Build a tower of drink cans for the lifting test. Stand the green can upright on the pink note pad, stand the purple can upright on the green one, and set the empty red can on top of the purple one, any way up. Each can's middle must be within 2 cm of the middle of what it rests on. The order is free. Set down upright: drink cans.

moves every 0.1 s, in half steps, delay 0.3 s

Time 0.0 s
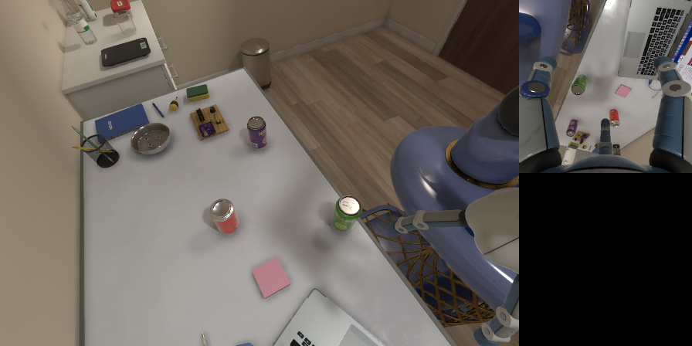C554 R559585274500600500409500459142t500418647i571541647m429541647e610506335

hold
R499510513t500506500i495497500m505497500
R495526530t500512500i490494500m510494500
R490542552t500511500i490494500m510494500
R486554569t500509499i491495499m509495499
R484562578t500506500i491495500m509495500
R480564579t500505500i496498500m504498500
R478564579t500506500i496498500m504498500
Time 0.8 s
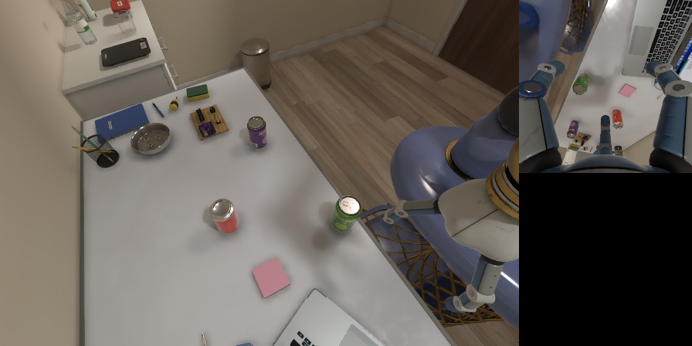C554 R557592282500600500409500459124t500430647i561535647m439535647e612506336

R478562579t500501500i499499500m501499500
R478562579t500506501i485491500m515491500
R478566577t500499500i498499500m502499500
R481568573t500501500i497499500m503499500
R484566568t500501499i505503499m495503499
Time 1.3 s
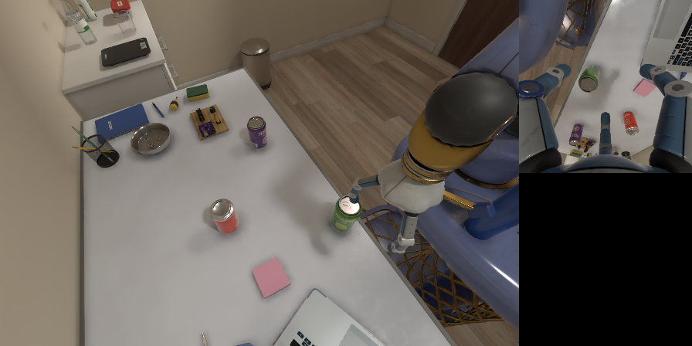C554 R551610304500600500409500459108t500437647i554531647m446531647e611505340

R489556554
R493544539
R497528521i501501500m499501500
R500510508
hold
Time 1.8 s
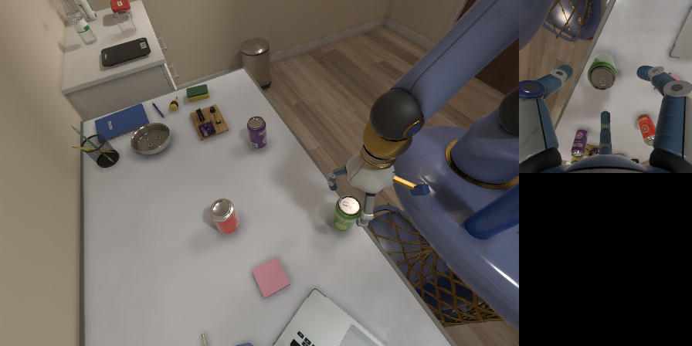C554 R546628322500600500409500459102t500440646i551529646m449529646e601508343

hold
R500504498t500501500i499499500m501499500
R500526498t500503500i497498500m503498500
R498552499t500512500i486491500m514491500
R498568500t500503500i496497500m504497500
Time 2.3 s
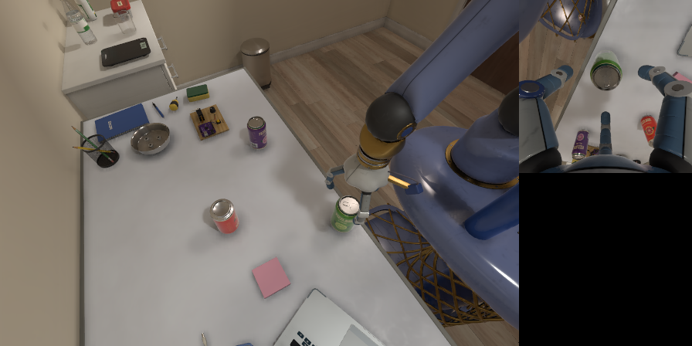C554 R546630324500600500409500459103t500440646i552530646m448530646e599509344

R500570500t500511500i485491499m515491499
R502558500t500496500i505503500m495503500
R500542502i506504500
R500522502
Rt500497500
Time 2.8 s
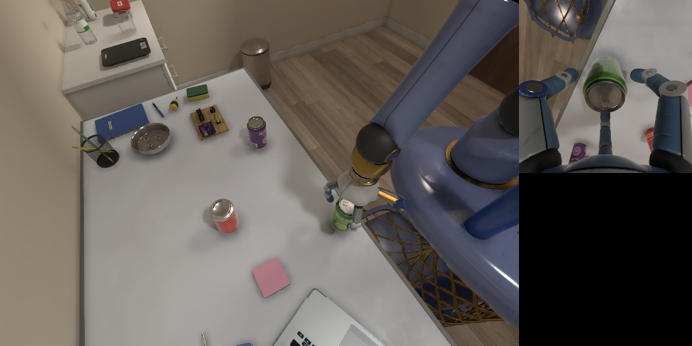C554 R546646324500600500409500459078t500450647i540523646m460523646e587514342

hold
Rm499501500
Rt500504500i497498500m503499500
Rt500509500i492496500m508496500
Rt500512500i489494500m510494500
Rt500511500i489494500m510494500
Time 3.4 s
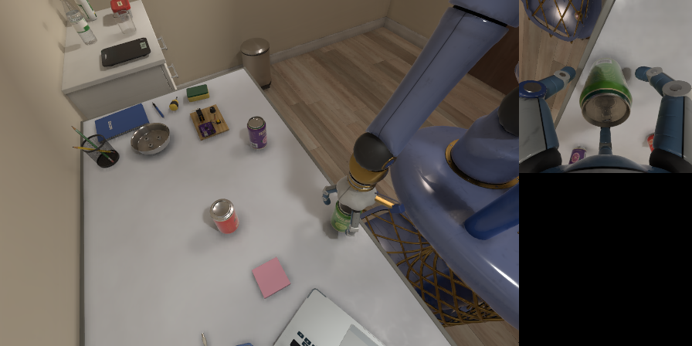C554 R546650324500600500409500459095t500444647i548528646m452528647e582517341

Rt500511500i490494500m510494500
Rt500512500i490494500m510494500
Rt500504499i495497499m505497499
Rt500514496i481489494m518490494
Rt500526490i466480484m533481484
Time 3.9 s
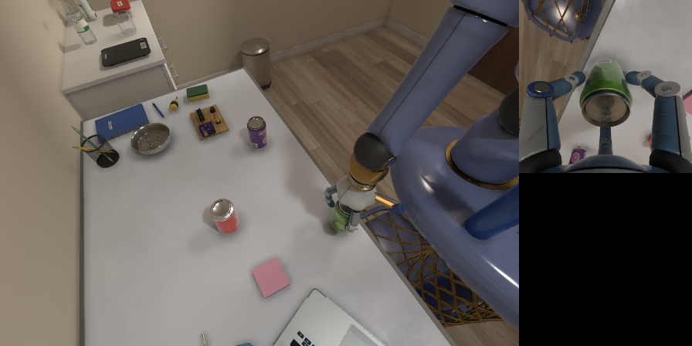C554 R546650324500600500409500459064t500460647i535520647m465520647e582517341

Rt500534485i459476476m541476476
hold
Rm540477477
R500494498t500532486
R492476494
R482454486
R470442478
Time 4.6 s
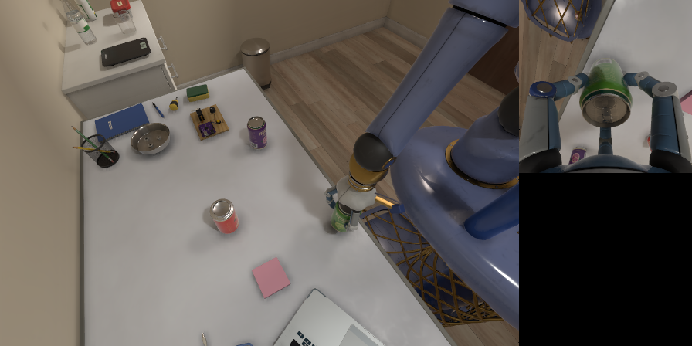C554 R546651324500600500409500459058t500464646i533519646m468519646e582517341

R460444471
R453456466
R445470462
R434482456
R424490451e455532474
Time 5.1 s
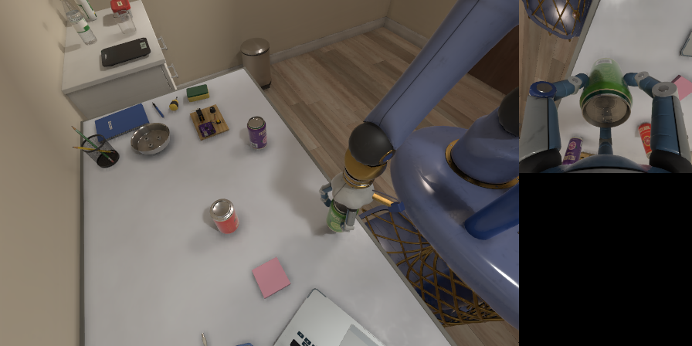C554 R539639319500600500409500459058t500464646i533519646m468519646e587514342

R421498445e449540467
R418506442
R416512442
R416514444
R421518447
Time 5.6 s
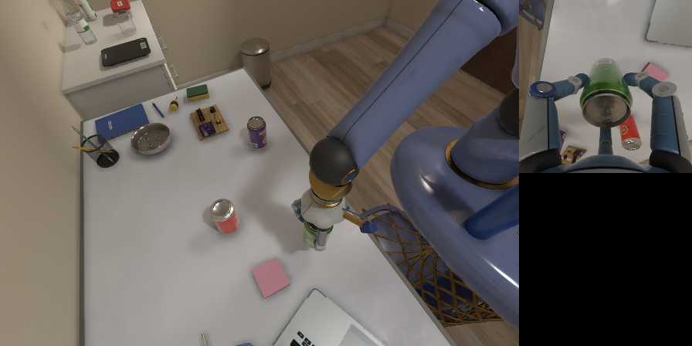C554 R520635306501600500409501459058t500464646i533519646m468519646e576522336

R428520452
R448520463
R468520477
R485512489
hold
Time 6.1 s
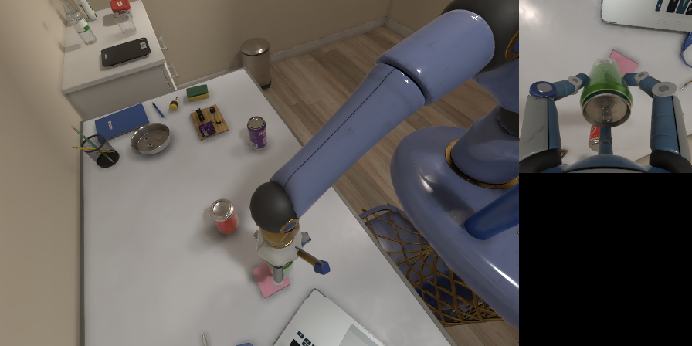C554 R498640291501600501409501459058t500464646i533519646m468519646e561540326

hold
hold
R500506500
R500516502
R500516502
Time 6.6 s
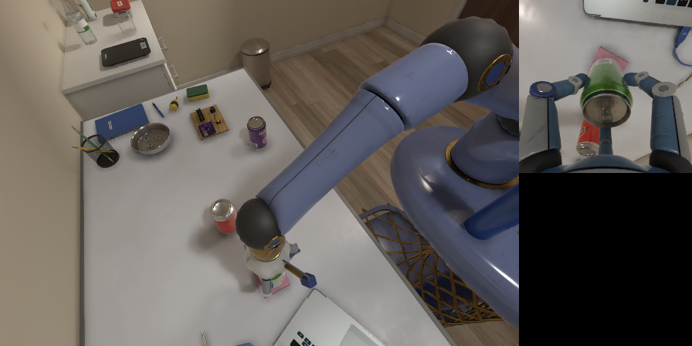C554 R494643287500600500409500459058t500464646i533519646m468519646e558546324

R500512500
R502508500
R502506500
hold
R500498500
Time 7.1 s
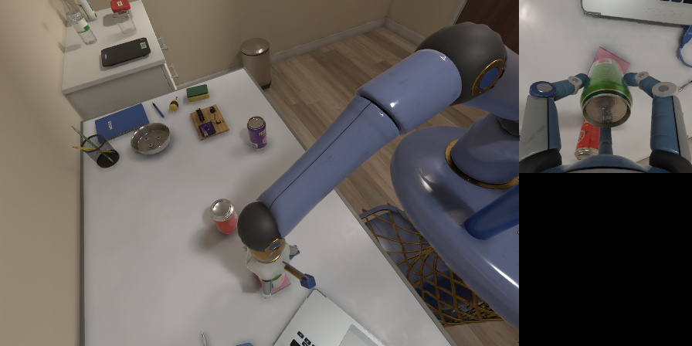C554 R494647288500600500409500459058t500464646i533519646m468519646e557547324

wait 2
R500498500t500524491i468481484m532482485
Rt500509498i488493497m512493497
Rt500499500i500500501m500500501
Rt500499500i501501500m499501500
Rt500499500i501501500m499501500
Rt500499499i501501499m499501499
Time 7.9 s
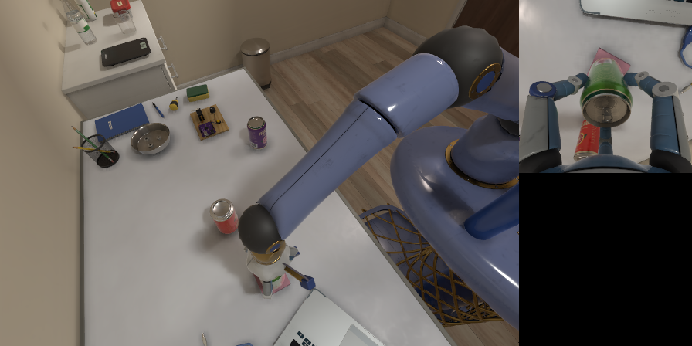C554 R494648287500600500409500459059t500463646i533519646m467519646e557548323

Rt500495500i504502500m496502500
Rt500487500i509505500m490505500
Rt500487501i510506500m490506500
Ri508504500
Rm496502500
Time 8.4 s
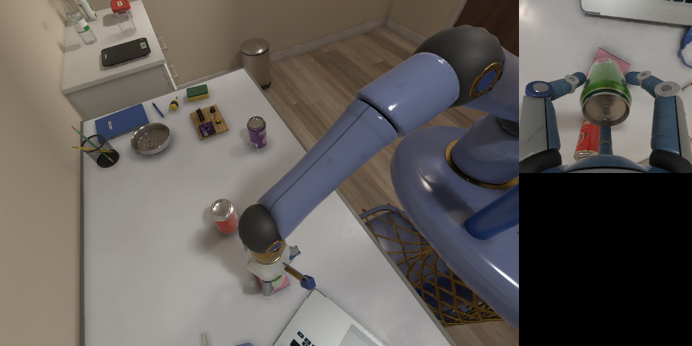C554 R494648287500600500409500459068t500458646i537522647m463521647e557548323

hold
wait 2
R500474500t500495500i505503500m495503500
R500446502t500493500i506504500m494504500
R500430508i505503500m495503500
R498426517
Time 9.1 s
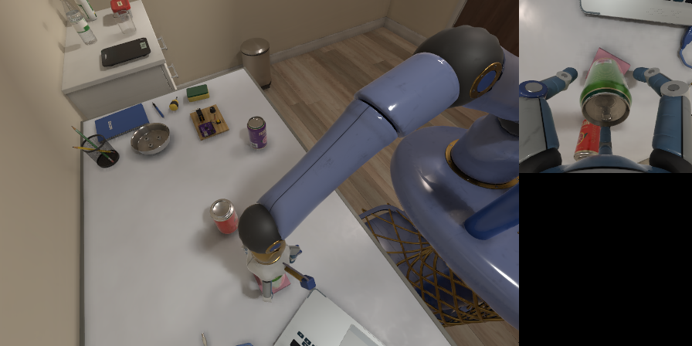C554 R494648287500600500409500459090t500447647i546526647m454526647e557548323

R495436532
R496452550
R496466575
R493476596
R491486605
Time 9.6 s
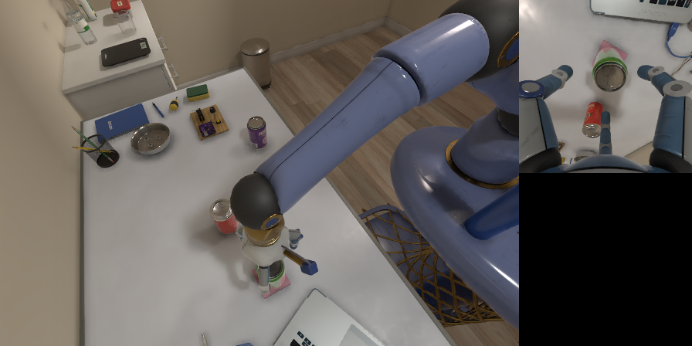C554 R493630291499600500409499459103t500440647i551530647m449530647e561539327

R493494607
R496498608
R496498610
R496500608
R495502606
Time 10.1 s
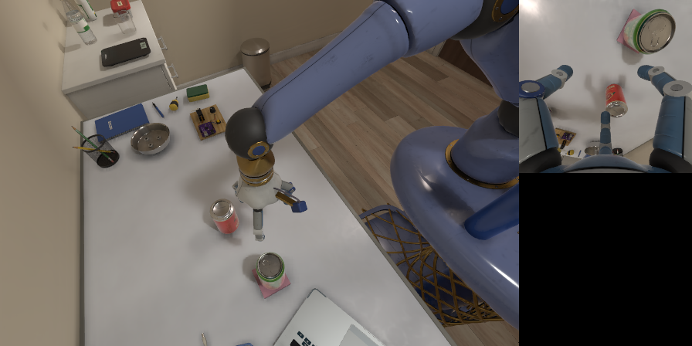C554 R491625317499600500409499459103t500440647i551530647m449530647e564533341

R495504604
R495504604
R494506609
R494506611
R494506609
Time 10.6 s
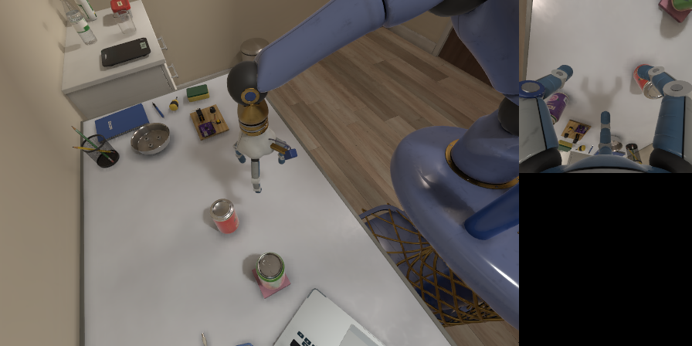C554 R490625347500600500409500459103t500440647i551530647m449530647e565532354

R493506607
R493506607
R492506609
R493506605
R494508592
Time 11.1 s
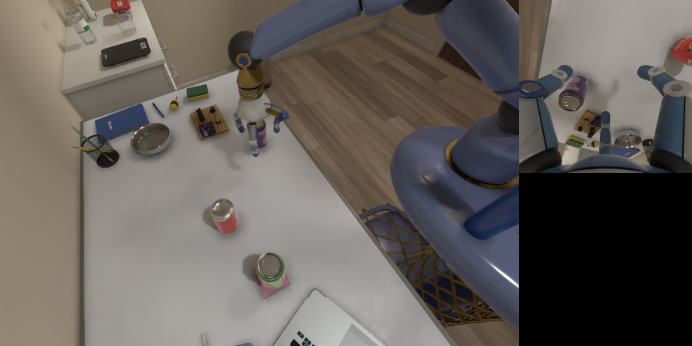C554 R487627378500600500409500459103t500440647i551530647m449530647e564538368

R496512569
R499516546
R501510520
R499502506
hold
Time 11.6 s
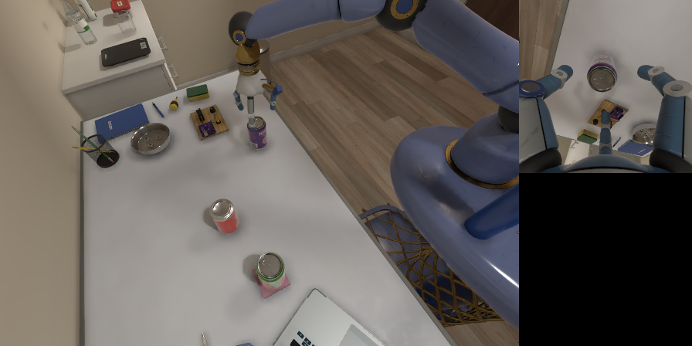C554 R485629404500600499409500459103t500440647i551530647m449530647e561550379

hold
R499526496t500504500i498499500m502499500
R497554495t500506500i496498500m504498500
R497568495t500513500i487492500m513492500
R499570494t500501500i498499500m502499500
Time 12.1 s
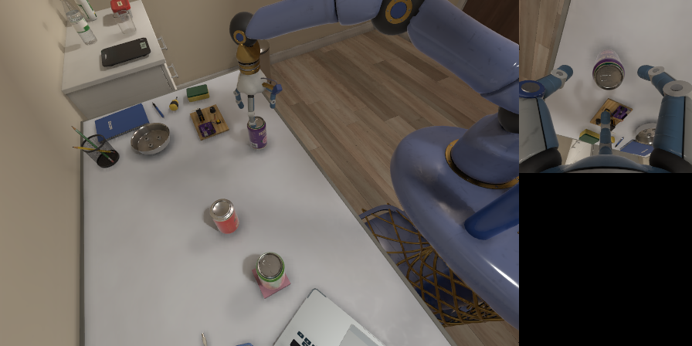C554 R485631407500600500409500459103t500440647i551530647m449530647e560551380

R499560496t500508500i489493499m511493499
R500544498t500495500i505503500m495503500
R500522500t500496500
hold
hold
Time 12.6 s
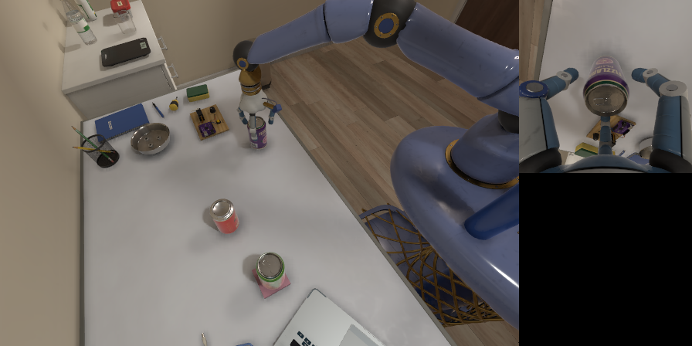C554 R485648405500600500409500459086t500448647i544525647m456525647e557559381

hold
Rt500503500i498499500m502499500
Rt500509500i493496500m507496500
Rt500512500i490494500m510494500
Rt500511500i490494500m510494500
Rt500511500i490494500m510494500
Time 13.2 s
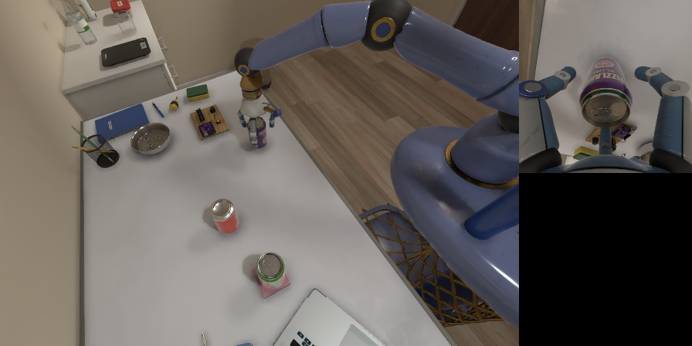C554 R485651405500600500409500459094t500445647i548528647m452528647e557560381

Rt500512500i489494500m511494500
Rt500504499i495497499m505497499
Rt500515495i481489493m518489493
Rt500527489i466480483m533481483
Rt500535485i458476475m541477476
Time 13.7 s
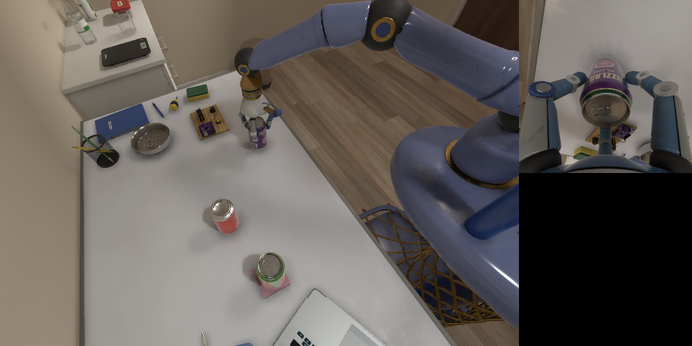C554 R485651405500600500409500459063t500461647i535520647m466520647e557560381

Ri459476476
hold
R501494498
R502476491t500533486m539477477
R502456481
R503446460
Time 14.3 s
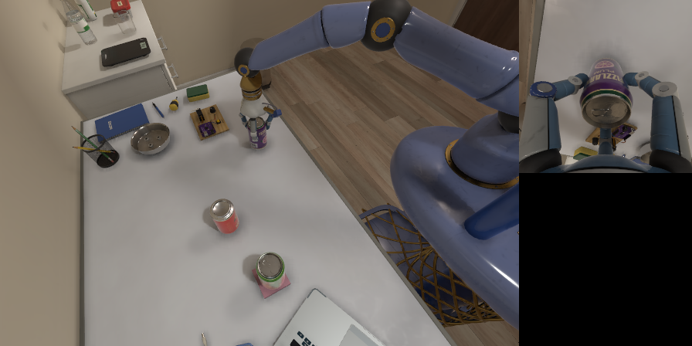C554 R485651405500600500409500459058t500464646i533519646m468519646e557560381

R504442439
R504442423
R505446410
R505450402
R504452400
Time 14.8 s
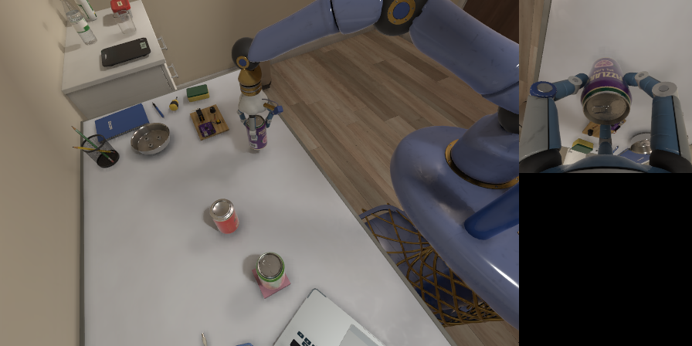C554 R485639394499600500409499459058t500464646i533519646m468518646e559550377

R506454400
R506456398
R507460395
R507464395
R510468397
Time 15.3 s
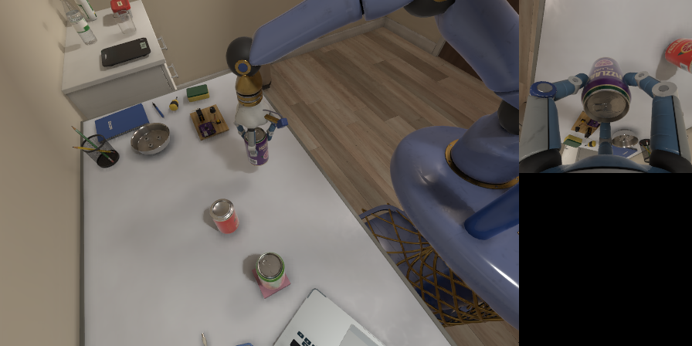C554 R487626367499600500409500459058t500464646i533519646m468518646e563537364

R510470397
R509474395
R509476393
R511480392
R511484392
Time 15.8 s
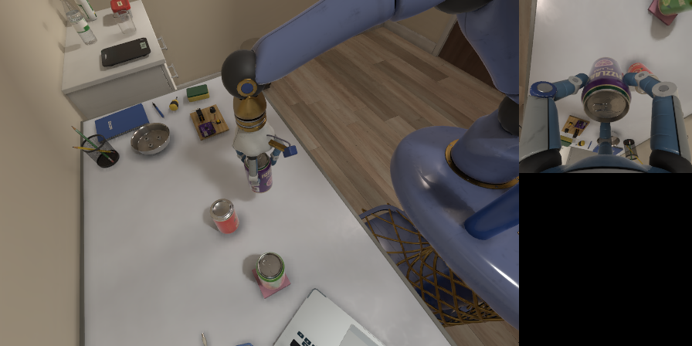C554 R489617338499600500409500459058t500464646i533519646m468518646e566531351

R509488393
R507494393
R506496398
R506500406
R505504429
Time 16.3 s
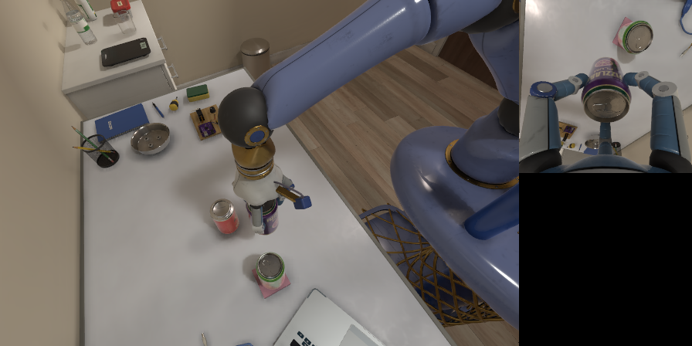C554 R492613307500600501409500459058t500464646i533519646m468518646e566531338

R503510454
R503506479
hold
hold
Ri460476476m540478477
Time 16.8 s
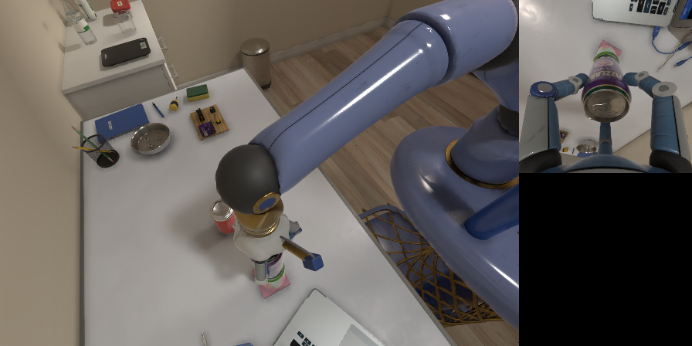C554 R494615287500600500409500459058t500464646i533519646m468518646e563537326

R500498500
R502500500
R502504500
R502506500
R502506501
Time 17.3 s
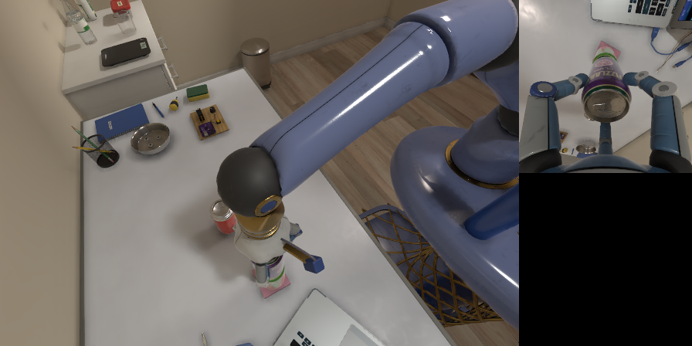C554 R494615287500600500409500459058t500464646i533519646m468519646e563537326

R502506501
R502506501
R500508502
R500496500
hold
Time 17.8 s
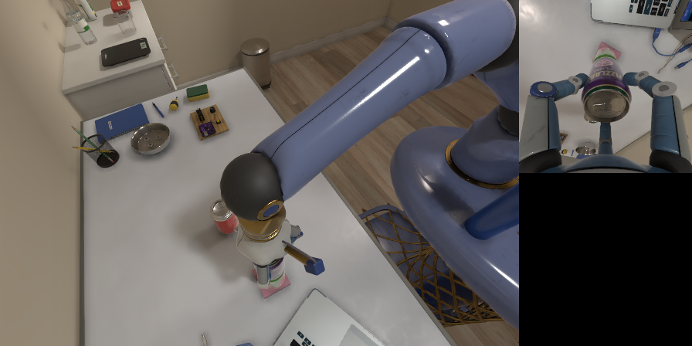C554 R494618287500600500409500459058t500464646i533519646m468519646e563537326

hold
hold
hold
hold
R500500500t500519494i475486491m524487491
Rt500502500i497498500m503499500
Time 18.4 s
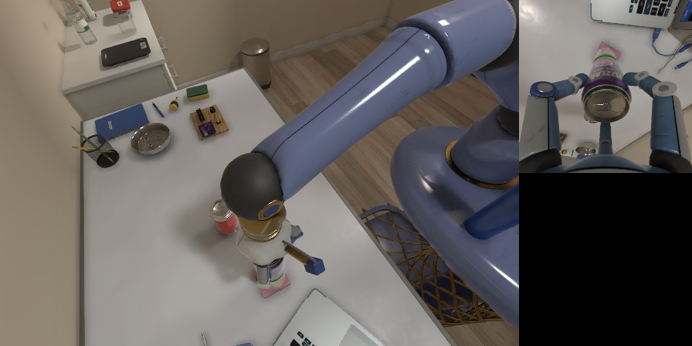C554 R494617287500600500409500459058t500464646i533519646m468519646e563537326

Rt500499500i501500500m499500500
Rt500499500i501500500m499501500
Rt500499500i501501500m499501500
Rt500498500i501501500m499501500
Rt500492500i506504500m493504500
Rt500485500i511507500m488507500
Rt500488500i509506500m490506500
hold
Ri502501500m498501500
hold
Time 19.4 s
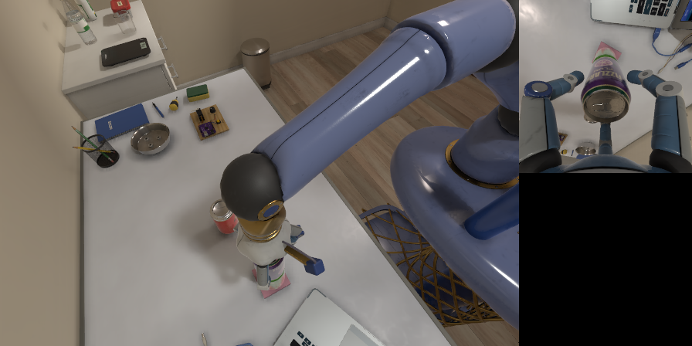C554 R494618287500600500409500459077t500454646i540523647m460523647e563537326

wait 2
R500474502t500495500i504502500m496502500
R500450502t500493500i506503500m494503500
R496440507
R489442515m497502500
R481448525500500500500
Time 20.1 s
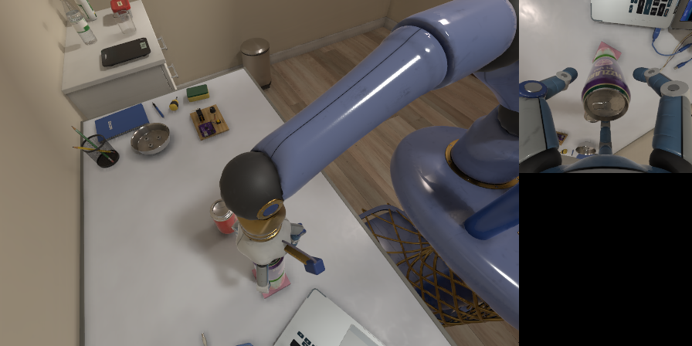C554 R494615287499600500409500459091t500446646i546527647m454527647e564536326

R474458535500500502500i501501500
R468476545501500504500
R463492552499500504500
R461510559499500504500
R458524564499500506500
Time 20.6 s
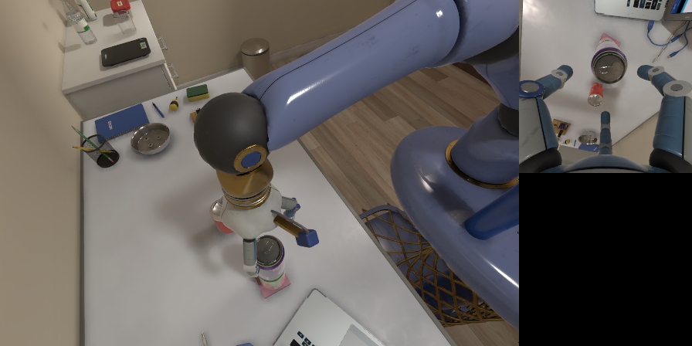C554 R490600293499600500409499459103t500440646i551529647m449530647e564536328

R454540565500500508500
R454554565500500510500
R456566562500500510500
R461572559498500509500
R463572552498500509500
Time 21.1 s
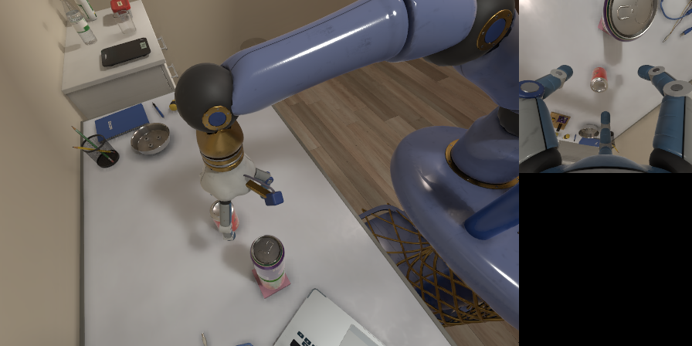C554 R478605309494600499409494459103t500440646i552530647m449530647e559540335

R467568543
R477556530501500504500
R486540518
R494520510
R499506502
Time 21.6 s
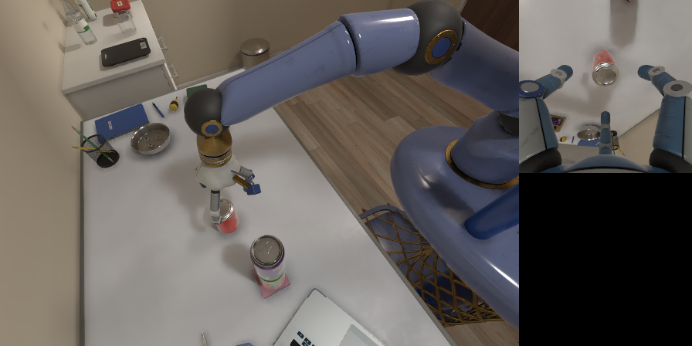C554 R467624324487599498410488459103t500440646i552530647m449530647e553549342

hold
hold
R500520498t500504500i498499500m502499500
R497540495i496498500m504497500
R494554493t500514500i483490499m517490499
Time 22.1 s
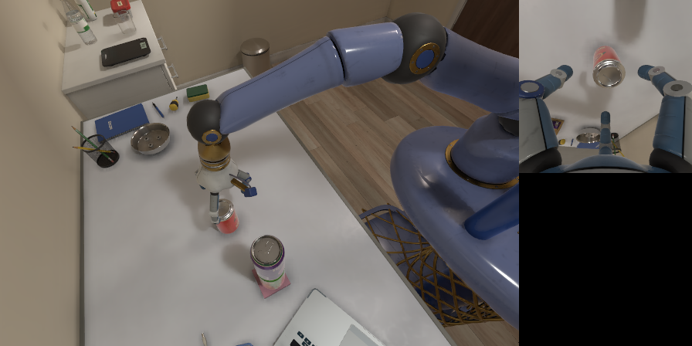C554 R465630327486599499410487459103t500440646i552530647m449530647e552552343

R495560495t500500501i499499500m501499500
R495562497t500510500i487492499m513493499
R496558499t500495500i507504500m493504500
R496544501
R496530501
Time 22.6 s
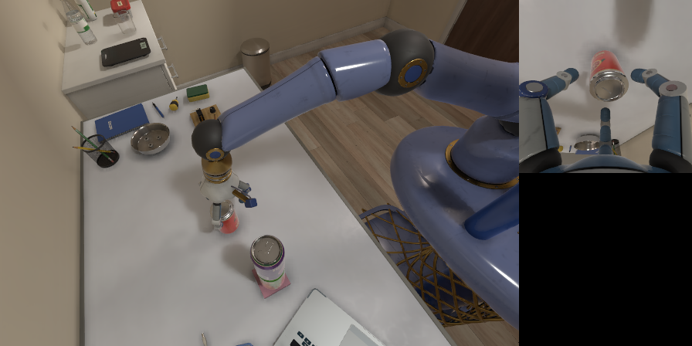C554 R464641326486599499410487459082t500449647i542524647m458524647e549557342

R496516501
hold
hold
R502500500
hold
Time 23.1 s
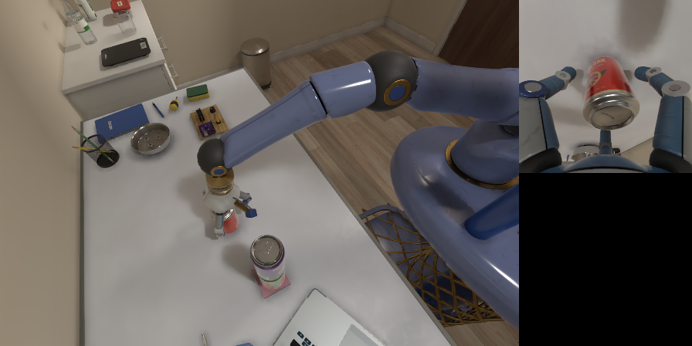C554 R462652326486599499410487459095t500445647i548528647m452528647e547564342

Rt500503500i498499500m503499500
Rt500509500i493496500m507496500
Rt500512500i490494500m511494500
Rt500511500i490494500m510494500
Rt500511500i490494500m510494500
Rt500512500i490494500m510494500
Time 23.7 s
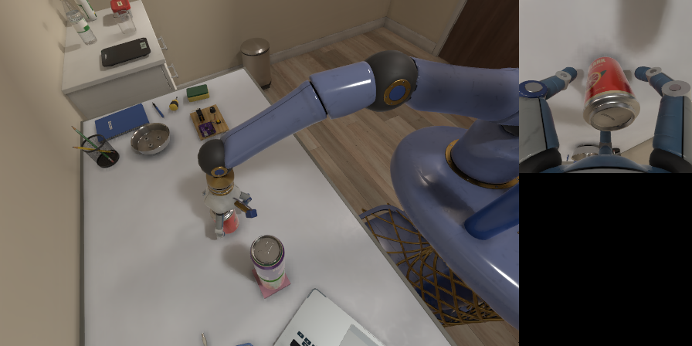C554 R463652326486599499410487459090t500448647i547527647m454527647e547564342

Rt500501500i498499500m501499500
Rt500503499i495497499m505497499
R500496500t500505498i491495498m509495498
R500474498i492495498m509495498
R501450496t500507499i491495498m509495498
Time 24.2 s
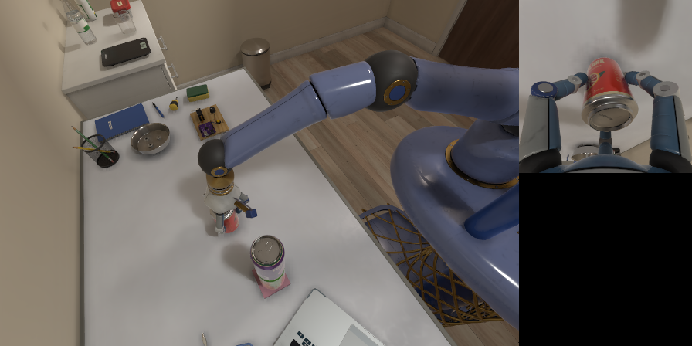C554 R463652326486599499410487459063t500462647i535520647m466520647e547564342

R510430489
R518416481
R522408472t500507498i491495498m509495498
R526406465
R528406464
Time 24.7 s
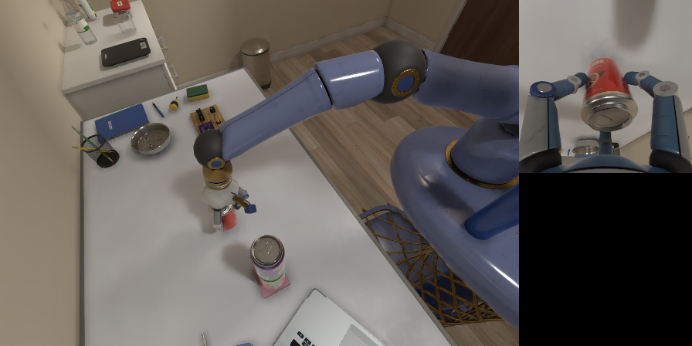C554 R463642325486599499410487459061t500462647i535519647m466519647e549558342

R527406467
R527406469
R527406469
R527406469
R529410466
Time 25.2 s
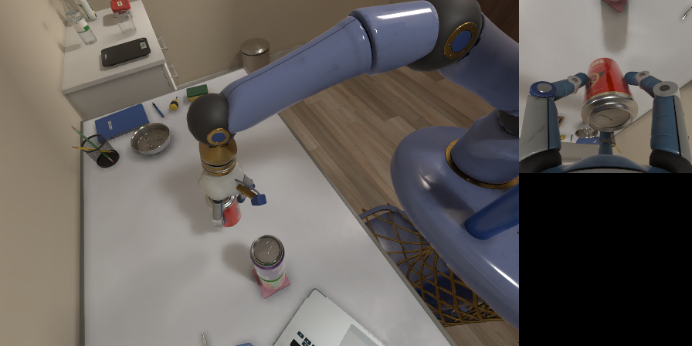C554 R471616316485599499410486459061t500462646i535520647m466519647e557543338

R530424464
R531440459
R536456454
R543470448
R548486443
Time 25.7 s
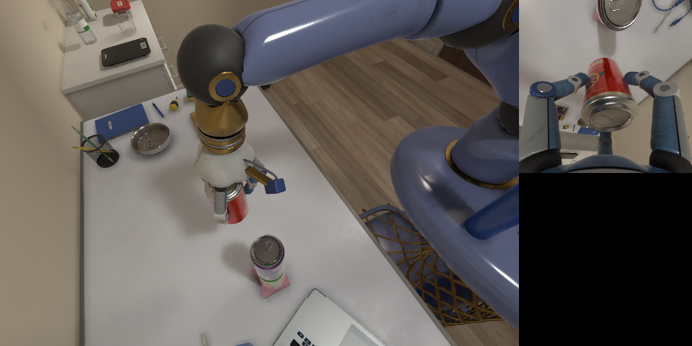C554 R479592306486599499410486459061t500462646i535520647m466519647e564534334

R548500443
R538512454
R527516469
R512512483
R505504495
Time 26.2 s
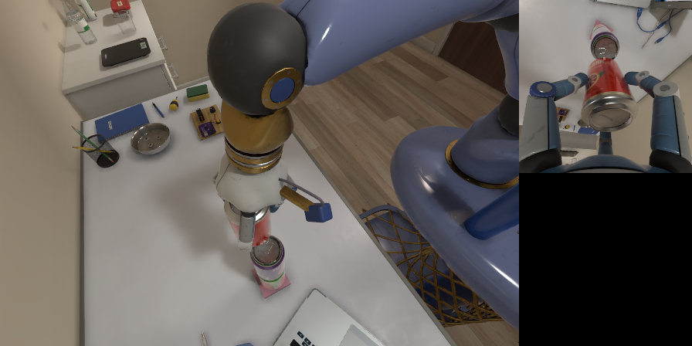C554 R491585292486599499410486459061t500463646i535520647m466519647e572527329

hold
hold
R498508500
R498520500
R500520502
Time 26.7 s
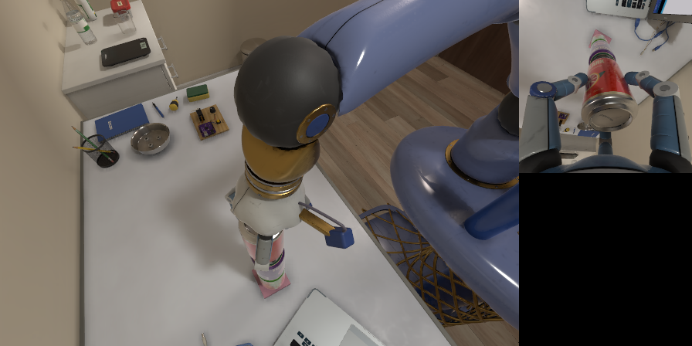C554 R494588287486599499410487459061t500463646i535520647m466519647e574525328

R500516502
R500510500
R500508500
hold
hold
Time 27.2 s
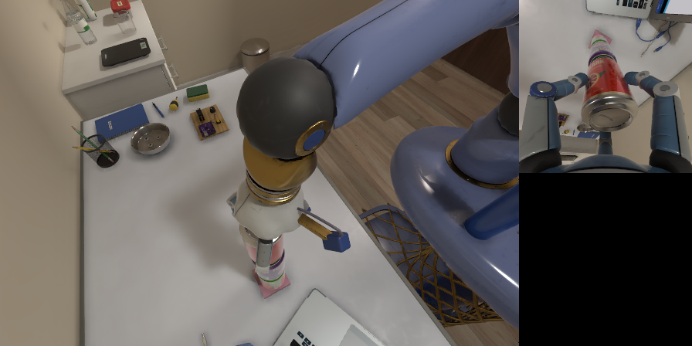C554 R494592287486599499410487459061t500463646i535520647m466519647e573526328

R500500500
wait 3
Rt500505499i492496498m508496498
Rt500502500i497498500m504498500
Rt500499500i501500500m499500500
Rt500499500i501501500m499501500
Rt500498500i501501500m498501500
Rt500498500i502501500m498501500
Rt500495500i504502500m496502500
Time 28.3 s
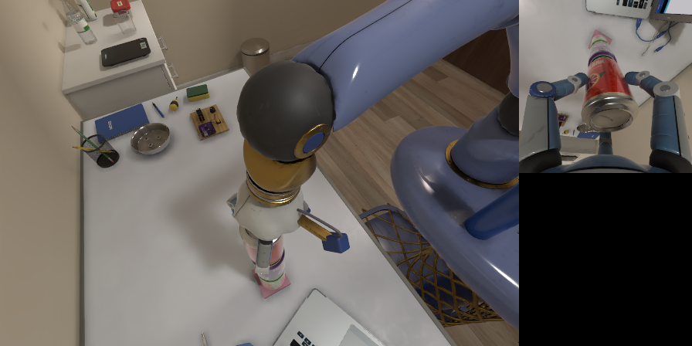C554 R494592287486599499410487459063t500462646i535520647m466520647e573526328

Rt500490500i508505500m492505500
Rt500488500i509505500m491506500
Rm493504500
hold
hold
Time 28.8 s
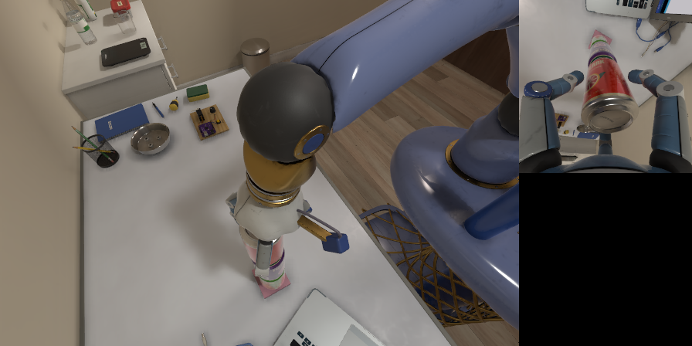C554 R494593287486599499410487459077t500454646i541524647m459523647e573526328

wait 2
R502474500t500496500i503502500m496502500
R506444501t500490500i508505500m491505500
R512420499t500485500i513508500m487508500
R514406499t500485501i515509500m485509500
R515414501t500482500i516509499m484509499
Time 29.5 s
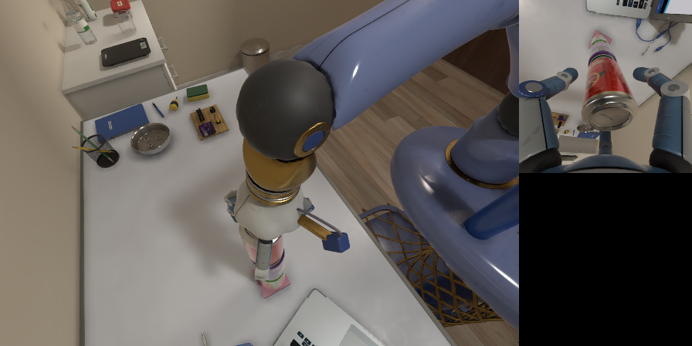C554 R494590287486599499410487459091t500447646i546527647m454527647e574525328

R515432504t500488500i513507499m487507499
R518448514t500492500
R523458525t500495500i504502500
R530470538t500497500
R536480545
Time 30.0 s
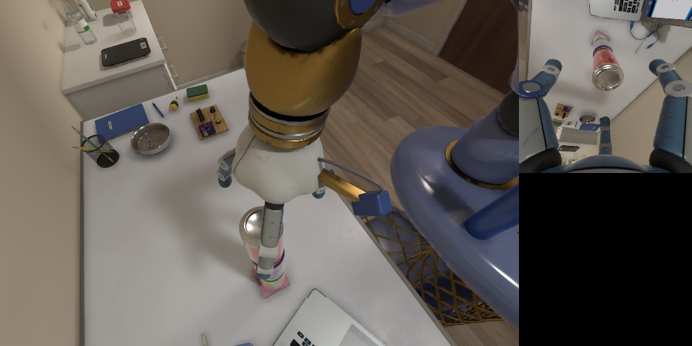C554 R498568288486599499410486459139t500422647i567539647m432539647e576524328

R539488548
R534492547
R522496530
R507500511
hold
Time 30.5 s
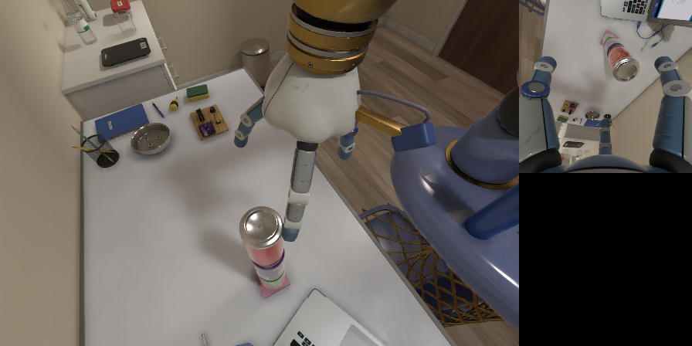C554 R506561298485599499410486459142t500418647i571541646m429541646e587515335

hold
hold
hold
hold
hold
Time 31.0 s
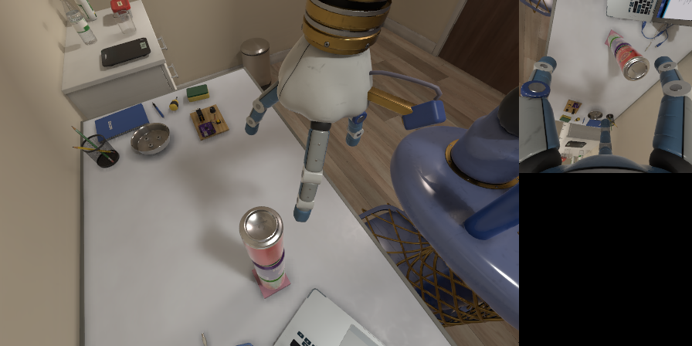C554 R509560302486599499410487459142t500418647i571541646m429541646e590513337

hold
hold
hold
hold
hold
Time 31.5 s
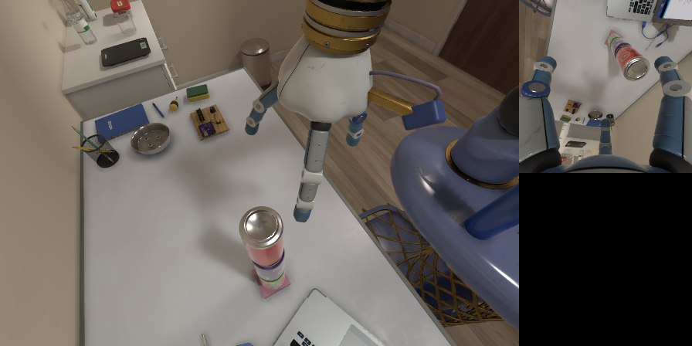C554 R509560302486599499410487459142t500418647i571541646m429541646e590513337

hold
hold
hold
hold
hold
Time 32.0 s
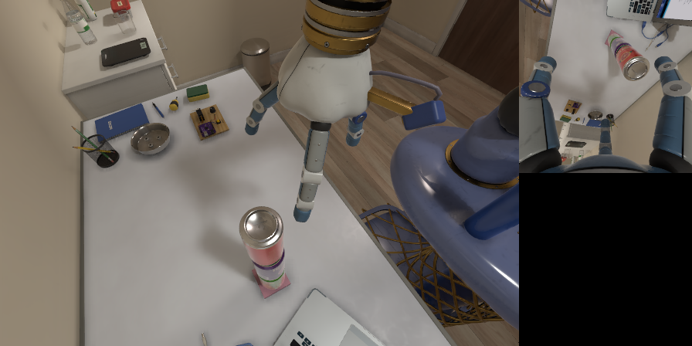C554 R509560302486599499410487459142t500418647i571541646m429541646e590513337

done
